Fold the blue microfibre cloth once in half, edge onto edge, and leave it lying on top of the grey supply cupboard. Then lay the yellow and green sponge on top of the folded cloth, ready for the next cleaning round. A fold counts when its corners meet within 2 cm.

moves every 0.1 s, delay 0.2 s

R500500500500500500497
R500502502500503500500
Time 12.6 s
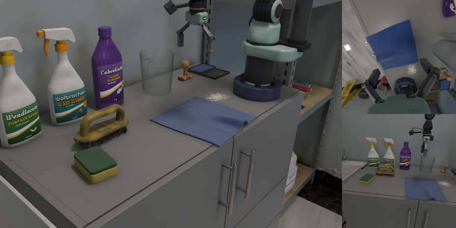C526 R518561473500600500426500567092e561473509

R501505506500507500488
R502511513500516500500
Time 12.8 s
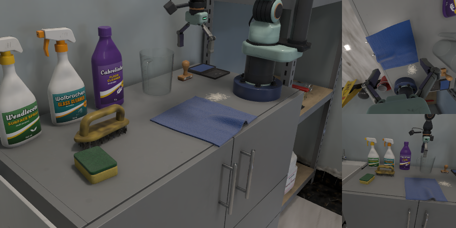C526 R518561473500600500426500567092e561473509

R504518520500525500489
R505525527500534500500
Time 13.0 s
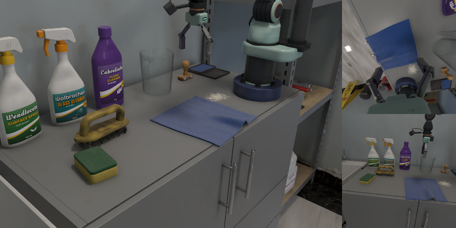C526 R518562474500600500428500570080e561473509

R506529532500539500488
R506531535500543500500
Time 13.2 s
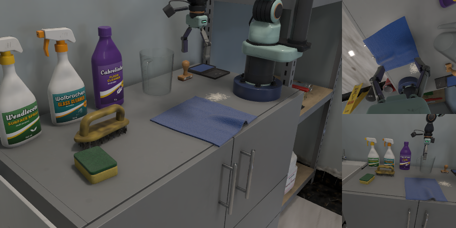C526 R519565477500600500438500578071e561473510

R507532536500544500487
R507533536500545500500
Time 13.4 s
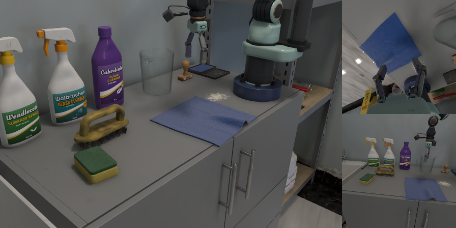C526 R519568480500600500450500587063e560473510

R507533536500545500488
R507533536500545500500
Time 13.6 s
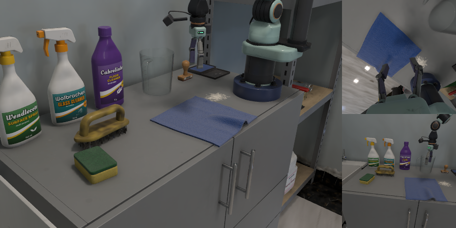C526 R520574487500600500477500597051e559473511

R507532536500545500490
R507533535500544500500
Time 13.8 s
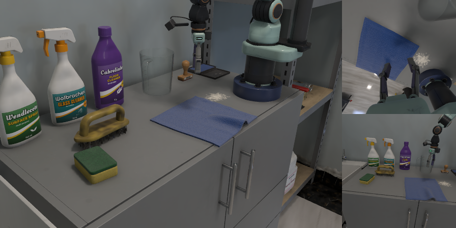C526 R521578491500600500494500600043e557474511

R507533535500542500495
R506535532500536500500
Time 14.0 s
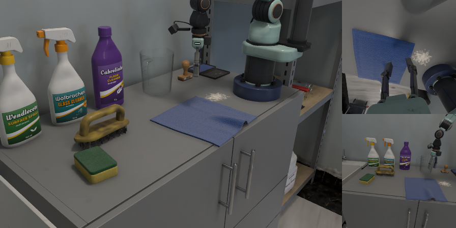C526 R523584498500600500523500597033e555475511

R506536528500528500500
R504533521500518500500
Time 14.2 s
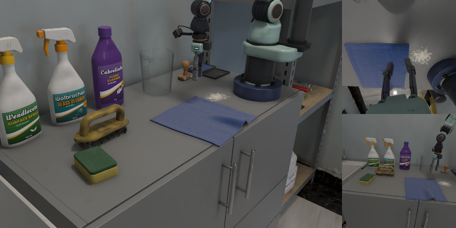C526 R524589503500600500544500590029e551476510

R503527515
R502518509
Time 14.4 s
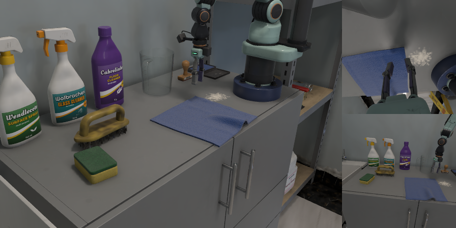C526 R524595507500600500557500582029e546479509

hold
hold
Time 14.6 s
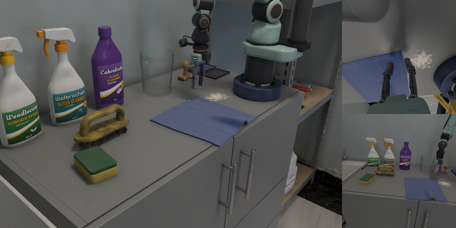C526 R525599510500600500561500579029e541482508

hold
hold
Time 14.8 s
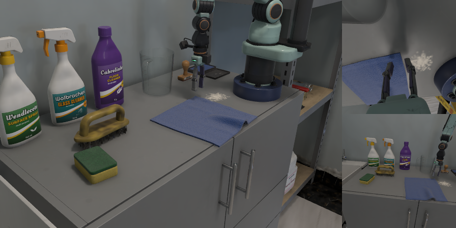C526 R525600510500600500562500579029e539484508

R500510499
R500518499500501500500
R500524499
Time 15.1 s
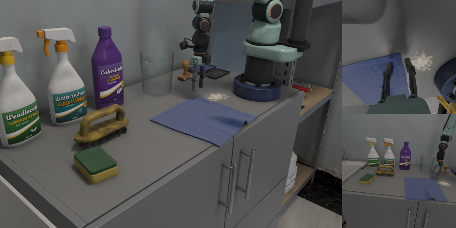C526 R525601510500600500562500579029e539484508

R500522499
R499517499
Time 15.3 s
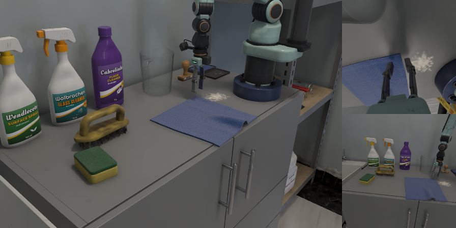C526 R525603510500600500562500579029e537486507

R499512500
hold
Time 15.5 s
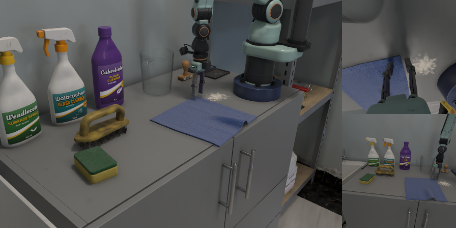C526 R525606510500600500562500578029e533489505

hold
hold
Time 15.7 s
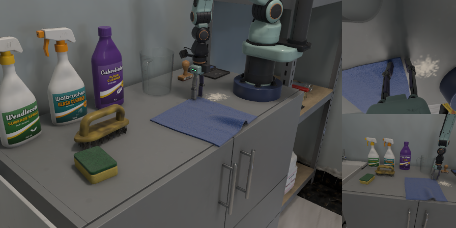C526 R525608510500600500562500578029e532491505

R500502500501500500470
hold
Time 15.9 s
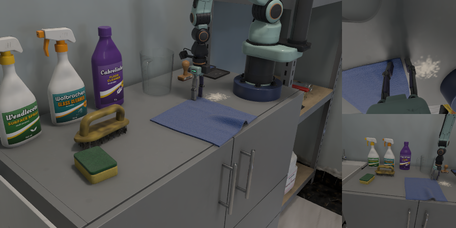C526 R525609510500600499562500578030e531491505

hold
hold
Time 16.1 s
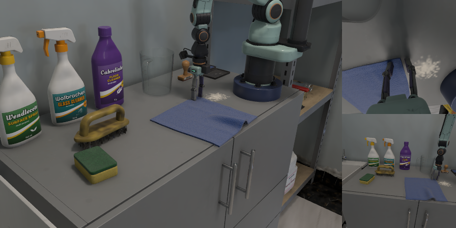C526 R525609510500600499562501578029e531491505

hold
hold
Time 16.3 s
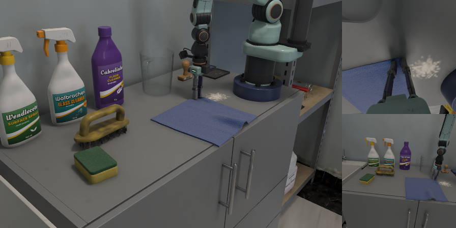C526 R525609510499600500562501578011e531491504

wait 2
R502496498
R503489494
R506478485500501500500
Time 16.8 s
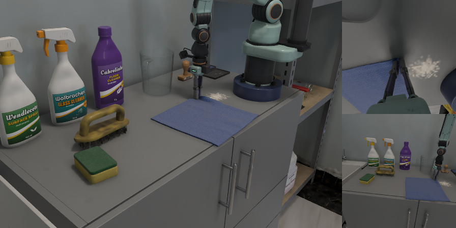C526 R525609510500600500562500578003e531491504

R508469474
R507466460500502500500
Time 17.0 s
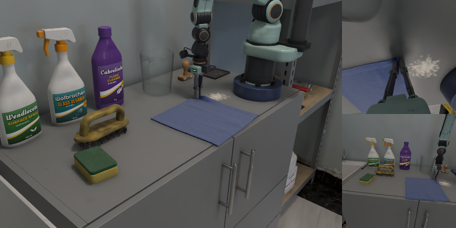C526 R525608510500600500562500578002e532490504

R505468448
R499475439
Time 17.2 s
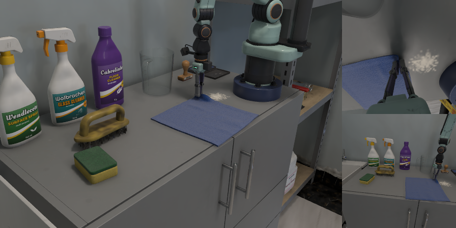C526 R526604507500600500563500578002e537487504

R493481434
R483487434
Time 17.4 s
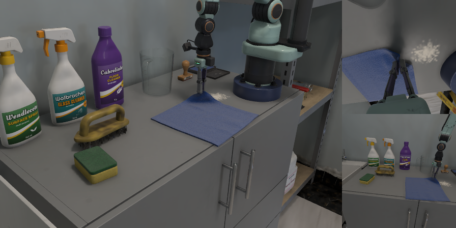C526 R527600502500600500563500577002e543483503

R474490436
R465493440
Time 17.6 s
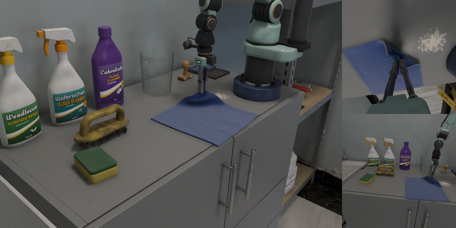C526 R526595490500600501564500577002e547481501

R457496445
R449498452
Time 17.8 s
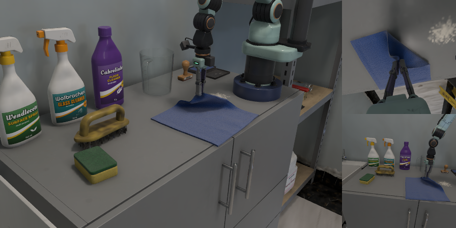C526 R524594483500600501564500577002e547483498

R444500461
R444504478
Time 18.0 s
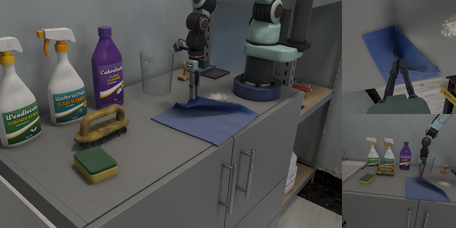C526 R517593472500600501564499577002e545485495

R448509495
R459517514
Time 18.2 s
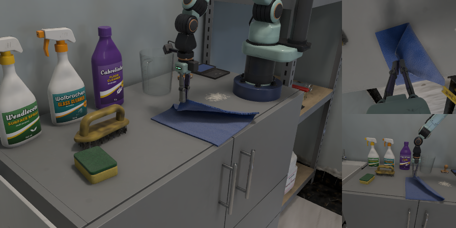C526 R511593466500600501564499577002e542489492

R470524525
R482528526
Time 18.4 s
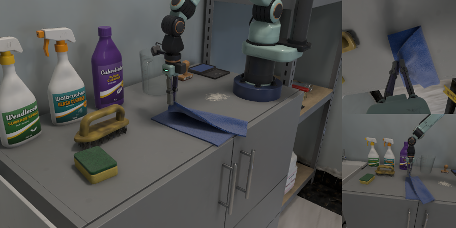C526 R503593463500600501564499577002e538494491

R490529521
R495525513
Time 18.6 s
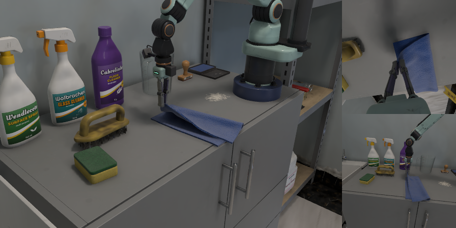C526 R497596464500600500564500577002e534497491

R498518506
R499511503
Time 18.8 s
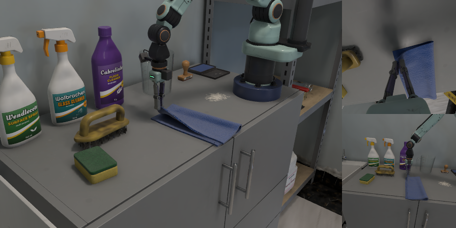C526 R493601469500600500564500577002e531499492

hold
hold
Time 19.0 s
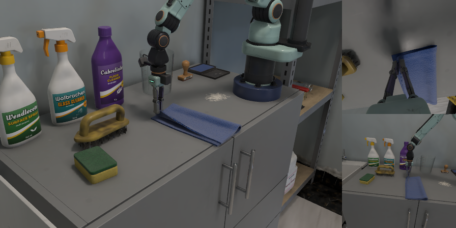C526 R493605471500600500564500577002e530501491

R500501500
hold
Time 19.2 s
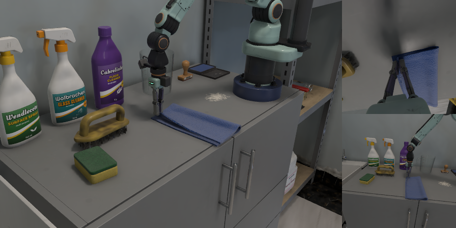C526 R493606471500600500564500577002e529502491

hold
R500500500500500500519
hold
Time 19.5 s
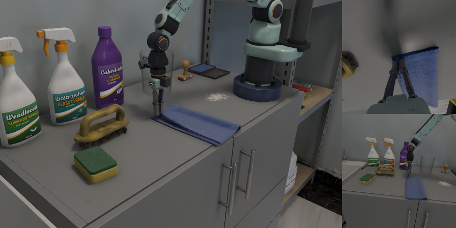C526 R493606471500600500564500577002e529502491

hold
hold
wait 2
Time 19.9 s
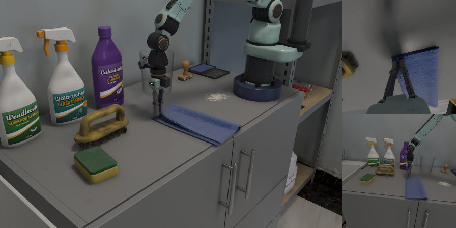C526 R493606471500600500564500577005e529502491

hold
hold
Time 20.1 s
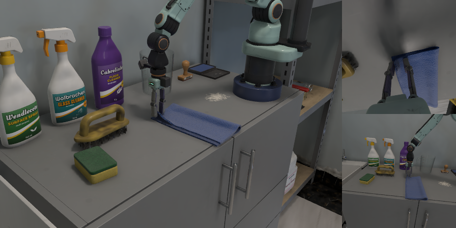C526 R493606471500600500564500577021e529502491

R500497499500500500503
R499491499
R498482495500498501505
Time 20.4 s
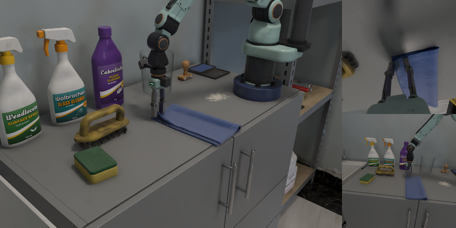C526 R493606471500600500564500577022e529502491

R495472490499494503500
R492468480499488508500
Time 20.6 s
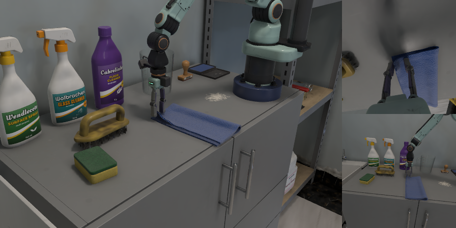C526 R493605471500600500564500577025e530502491

R487470468499479513500
R484476457499471518494
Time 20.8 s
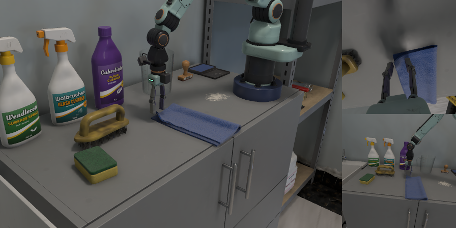C526 R492602470499600500563500578030e531500492

R481481449499465522500
R480485444498462525489
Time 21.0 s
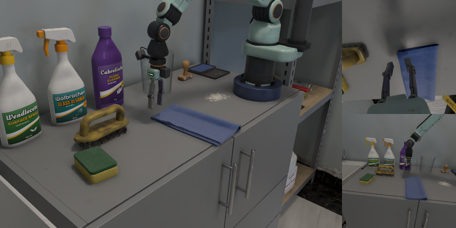C526 R491597466494600499556504583030e534497491

R479487441498461526500
R479491440498460526494
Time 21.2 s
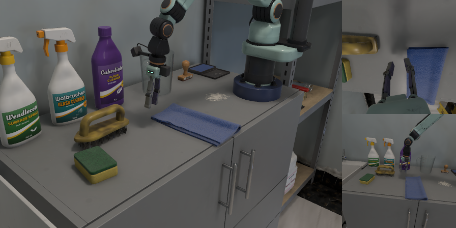C526 R489595461487599498545508589026e537497488

R479495439498459526500
R479499437498459526495
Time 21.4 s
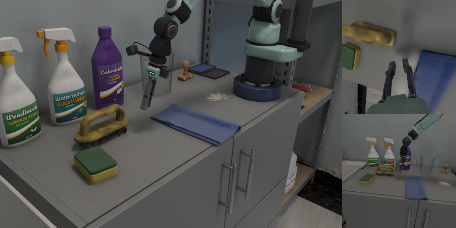C526 R485592451472596491520515597019e540498484

R479502437498459526500
R479503436497460526494
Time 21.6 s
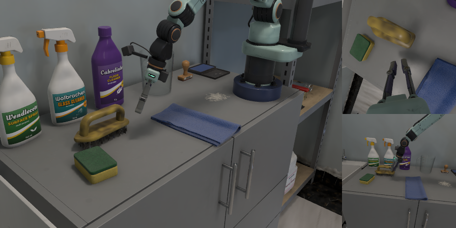C526 R481591442462591483497517599013e541500480

R478505437497461525500
R480507438497464523500
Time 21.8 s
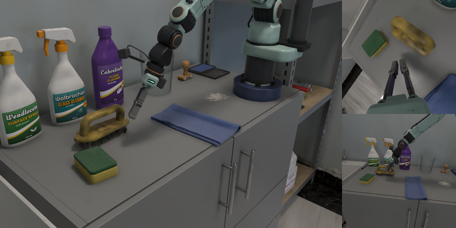C526 R479591435457587476479516597006e542504477

R480509442498469520500
R483510449498476516500
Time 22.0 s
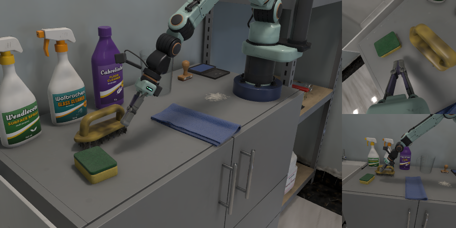C526 R476591425452580466458513590000e541509474

R487509461499483511500
R491507474499490507500
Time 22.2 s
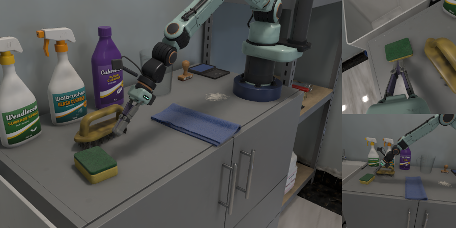C526 R473592416450574455440508580000e539516472

hold
hold
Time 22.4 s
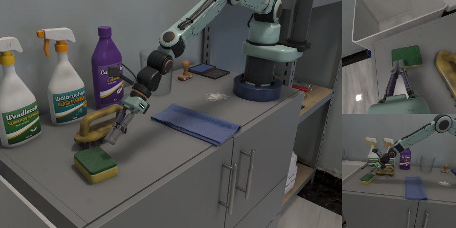C526 R469594406450569447429502570000e538523470

hold
hold
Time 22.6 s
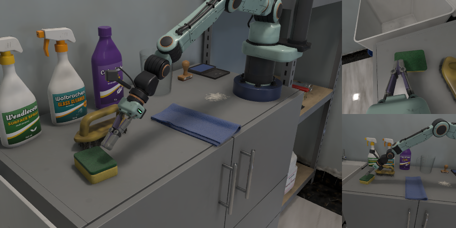C526 R468595403450567445426500567000e537526470

hold
R496505497
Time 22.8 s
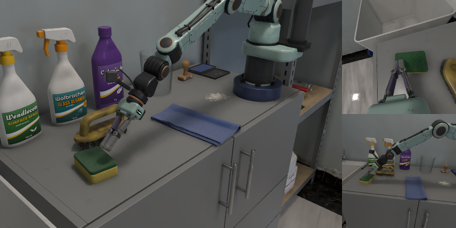C526 R468595403450567445426500567000e536527470

R492510493
R488517488499500501500
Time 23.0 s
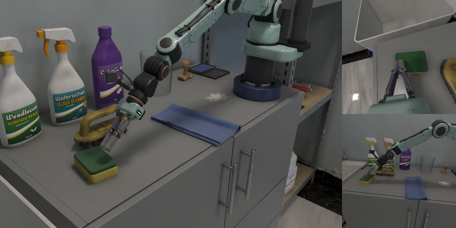C526 R468595403450567445426500567000e536527470

R486521486
R488522489
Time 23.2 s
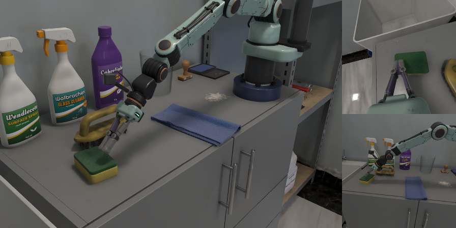C526 R467596402450567445426500567000e536529470

R493519493
R500513499
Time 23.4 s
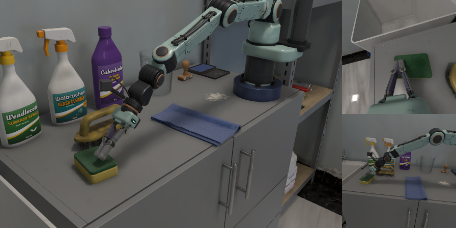C526 R465600400450566444426500567000e534535470

R507507505
R515504512
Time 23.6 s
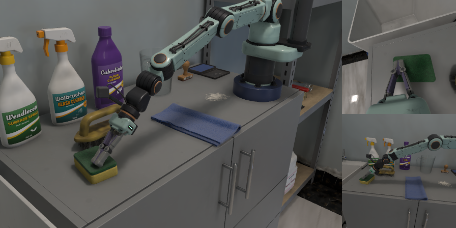C526 R464602398450566444426500567000e533542471

R521502517
R525502521e518460491
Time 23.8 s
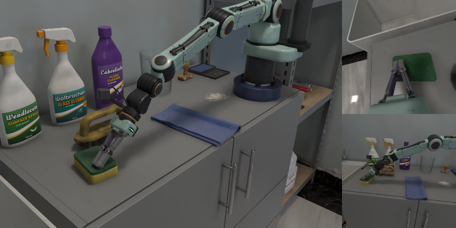C526 R465603399449566444426500567000e533542471

R527502523
R528501524
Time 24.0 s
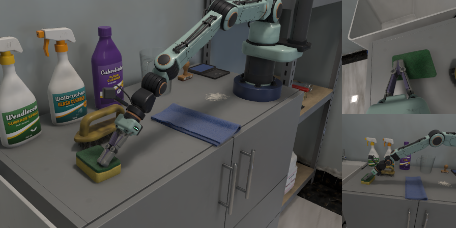C526 R466603401449565444426500567000e535537470

R528501523
R525501521
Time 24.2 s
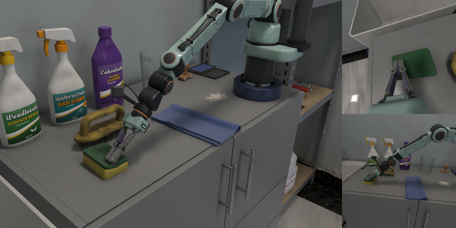C526 R471603405449565444426500567000e537531468

R521500518
R516494513
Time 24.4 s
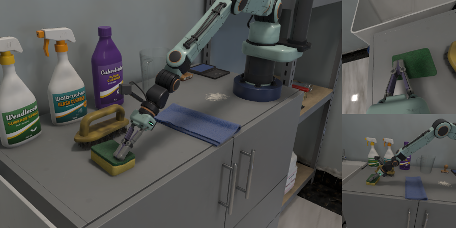C526 R475603408449565444426500567000e540526468

R511487510500501499510
R509481507500506497504
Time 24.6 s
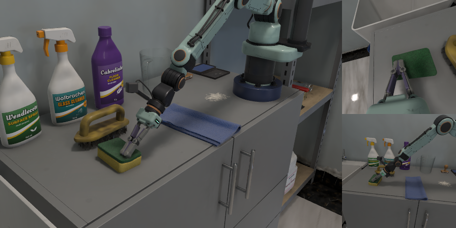C526 R478603410449565444426500567000e542523467

R508478505500513494519
R508481502500522489500
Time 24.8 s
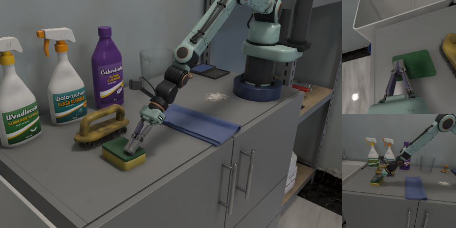C526 R480602412449566444426500567000e543520468

R507487501500530486529
R507492499500535483500
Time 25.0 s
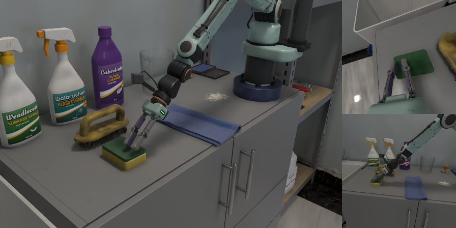C526 R481598413448567447430502572014e544517468

R507494498500537482521
R508495499500538482500
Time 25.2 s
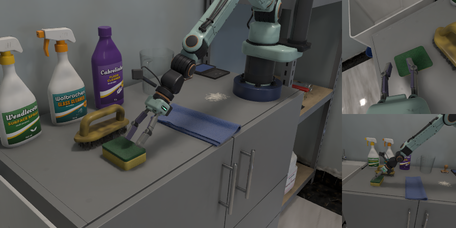C526 R482597413446570453439506579037e546514468

R508496499500539482525
R508496499500539482500
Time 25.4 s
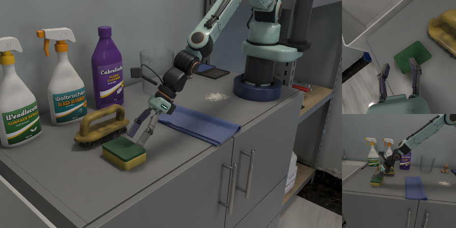C526 R483596412445577466460512591056e547514468

R508496498500538482516
R507497499501532484500
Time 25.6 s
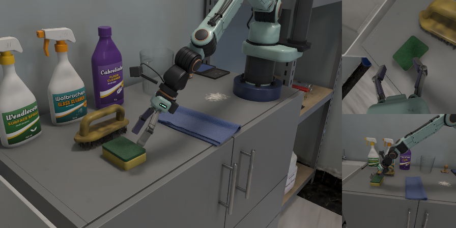C526 R484595412447582477480515597073e547515467

R506497499501525488500
R505498500501516492500
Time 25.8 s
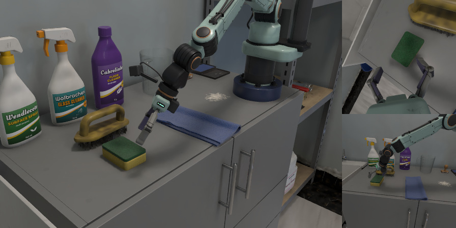C526 R485594412451586487501515599082e547519466

R503499500
hold
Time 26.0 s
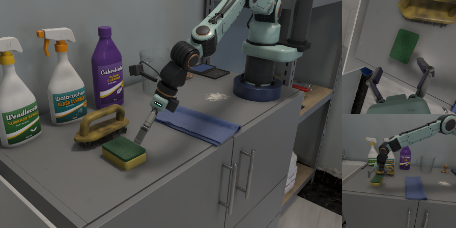C526 R486594412456589494515514598082e546523465

hold
hold
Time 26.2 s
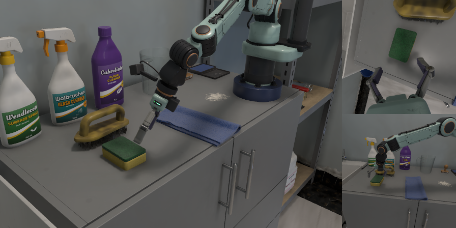C526 R487594412457590496520514597082e546525464

hold
R496501501497505498500
R493503502494511496500
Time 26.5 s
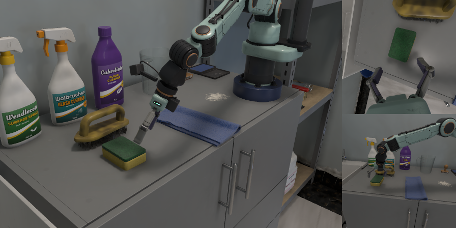C526 R487594412458591496521514597082e546525464

R487505504489521493500
R482507506486528491500
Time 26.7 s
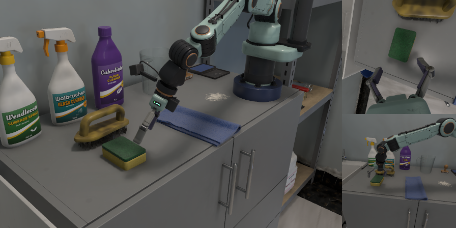C526 R486594412458591496523514596082e545525464

R480512507485529491500
R479517508487526492497
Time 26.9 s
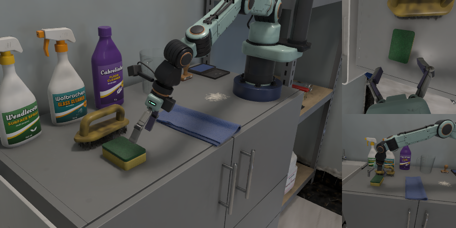C526 R485594412460592496530517594082e543527465

R482524509491518494500
R485528509495511497496
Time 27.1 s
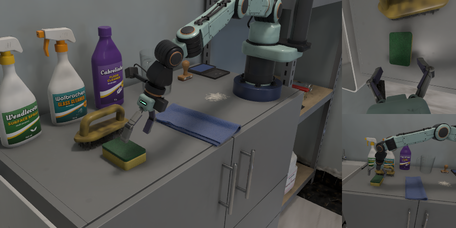C526 R481596413465593494548524584082e540530466

R489527507
R492522506499502500469
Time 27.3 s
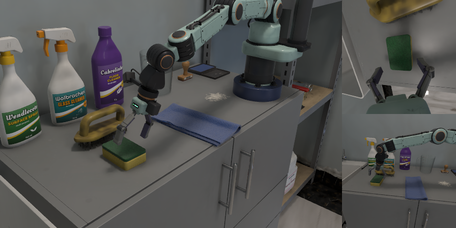C526 R479600415467594493557526578080e537534468

R495514503
hold
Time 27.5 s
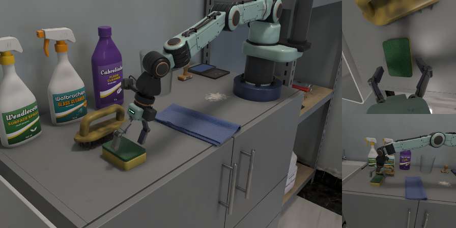C526 R477603416468594493559526576078e536538468

hold
R500502501
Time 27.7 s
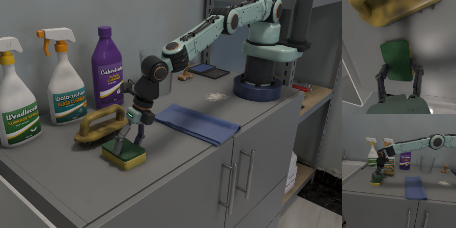C526 R476606416467594492560527576055e535541469

R502493503
R504483505
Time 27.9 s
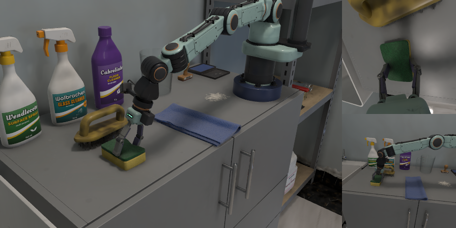C526 R476606416467594492560527576048e535541469

R506474507
R506470507
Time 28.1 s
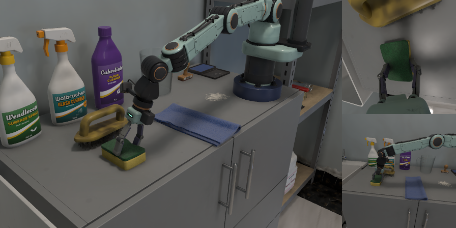C526 R476605417467594492560527576048e535540469

R505476505
hold
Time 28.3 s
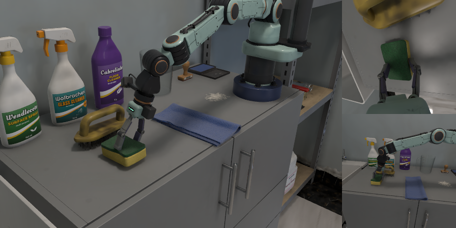C526 R477601418467594492560527576048e535535469

R502494501
hold
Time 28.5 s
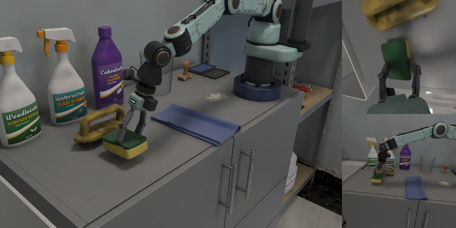C526 R478597419467594492559527576048e535529470

hold
hold
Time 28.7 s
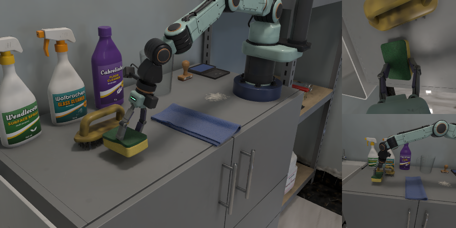C526 R478597419467594492559527576047e535527471

R504499504
R509498509
R518496519
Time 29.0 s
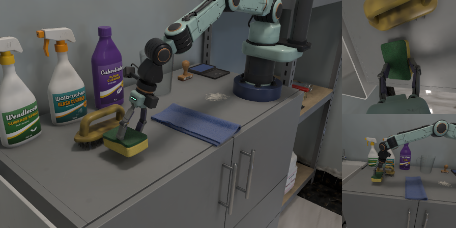C526 R478597419467594492559527576047e535527471

R527494528
R537492537
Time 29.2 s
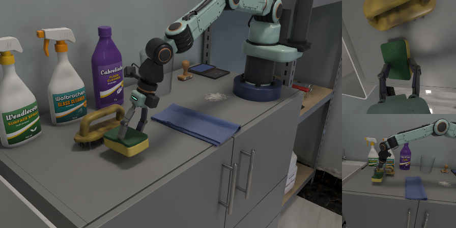C526 R479596420467594492559527576047e535525471

R544491543
R548492547e513445528
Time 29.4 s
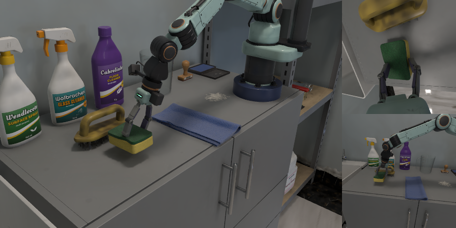C526 R481596422467594492559527576047e535518473

R549494549
R550498550
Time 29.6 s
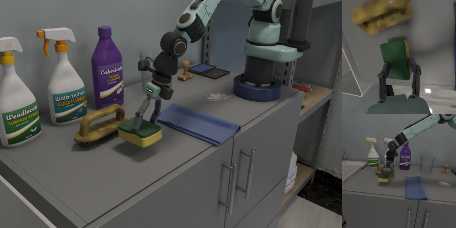C526 R486595427467594492559527576047e536509478

R550500549
R549503548
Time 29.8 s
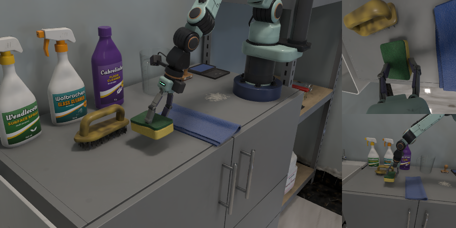C526 R495593436467594492559527576047e538501482

R546506546
R541510542
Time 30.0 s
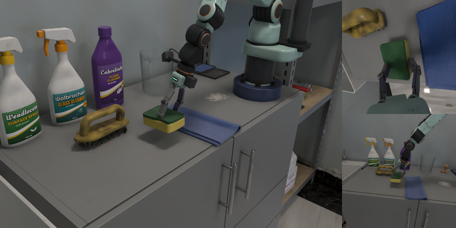C526 R503593443467594492559528576047e541495486

R535514535
R526517527
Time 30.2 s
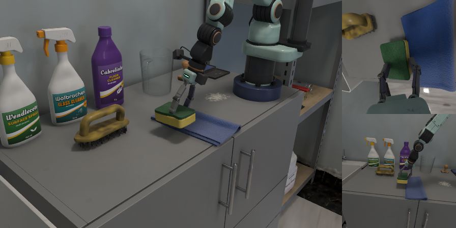C526 R510593450467594492559527576047e543491488

R518518518
R511516511
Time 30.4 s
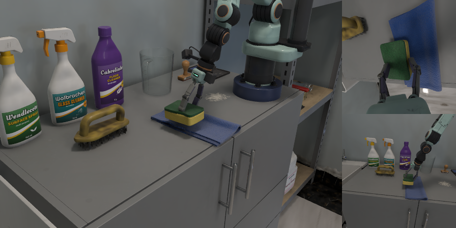C526 R516595456467594492559527576047e544489490

R506512506
R502507502
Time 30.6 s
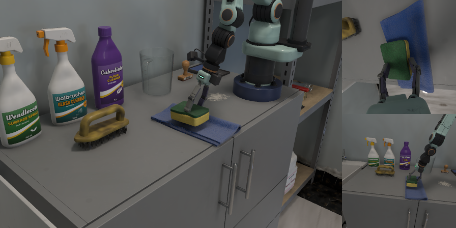C526 R519598459467594492559527576047e544490489

hold
hold
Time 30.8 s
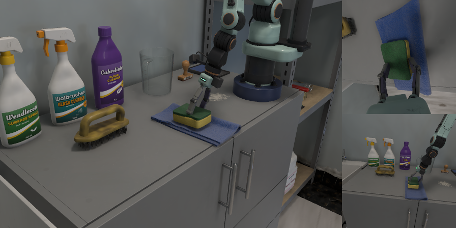C526 R520600460467594492559527576047e544491488

hold
R500500500500500500528
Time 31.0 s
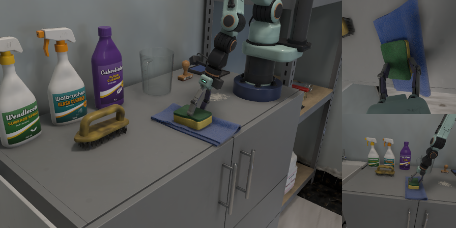C526 R521601461467594492559527576047e543491488

hold
hold
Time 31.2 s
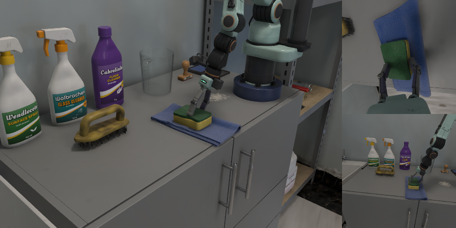C526 R521601461467594492559527576047e543491488

hold
hold
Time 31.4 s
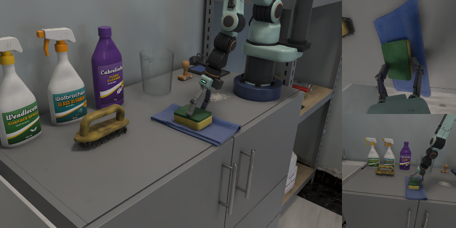C526 R521601461467594492559527576063e543491488

hold
R500499500
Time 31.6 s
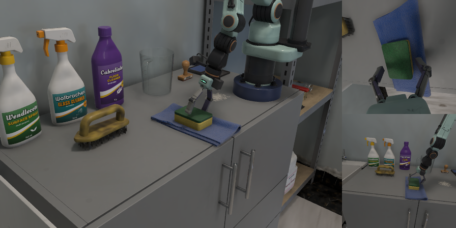C526 R521601461467594492559527576076e543491488

R501493500
R503485501500500500504
R506472502
R509459503500500500512
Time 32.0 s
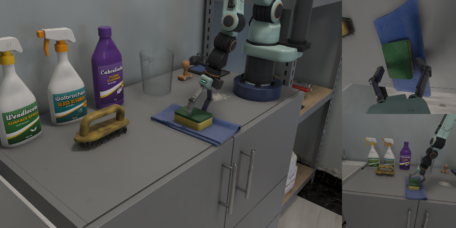C526 R521601461467594492559527576076e544491488

R512447503
R514440503500500500506
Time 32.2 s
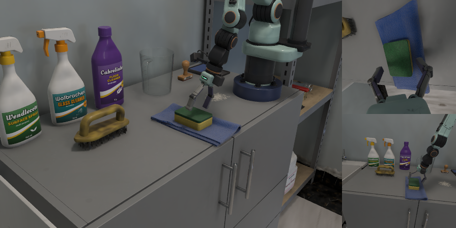C526 R521598461467594492559527576080e545489490

R513444503
R511454503
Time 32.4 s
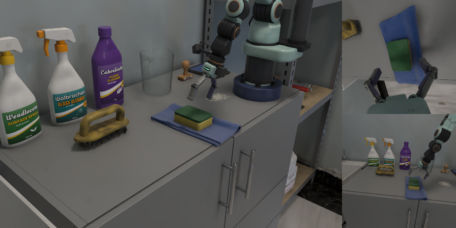C526 R523590461467594492559527576088e550484494

R507470502
hold
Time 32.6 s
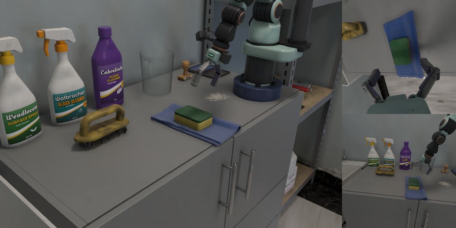C526 R524583461467594492559527576092e555478500

hold
hold
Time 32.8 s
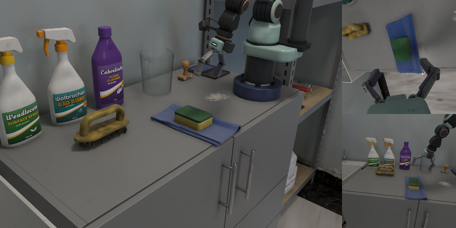C526 R526576462467594492559527576092e560475504

hold
hold
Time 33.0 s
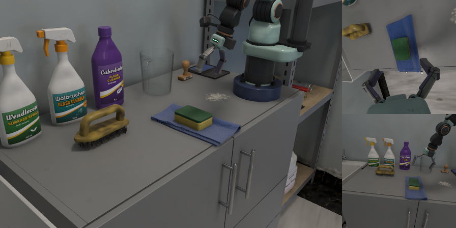C526 R527574462467594492559527576092e561474505

hold
hold
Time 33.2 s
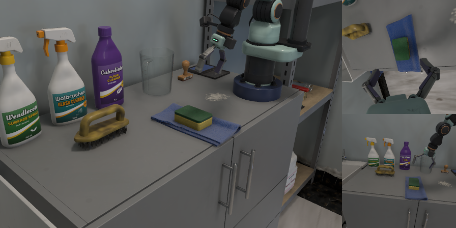C526 R527574462467594492559527576092e561474505

hold
hold
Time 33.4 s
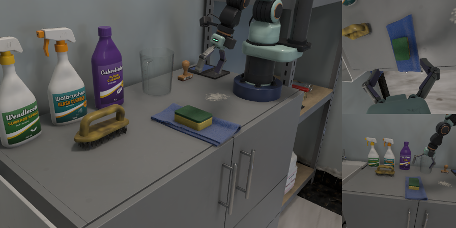C526 R527574462467594492559527576092e561474505

hold
hold
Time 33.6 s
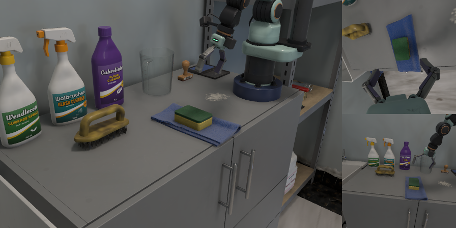C526 R527574462467594492559527576092e561474505

hold
hold
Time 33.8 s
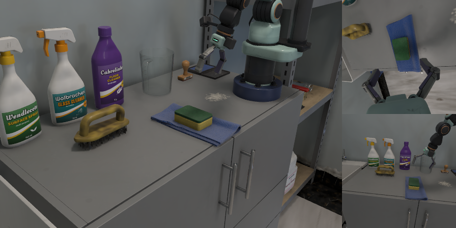C526 R527574462467594492559527576092e561474505

done
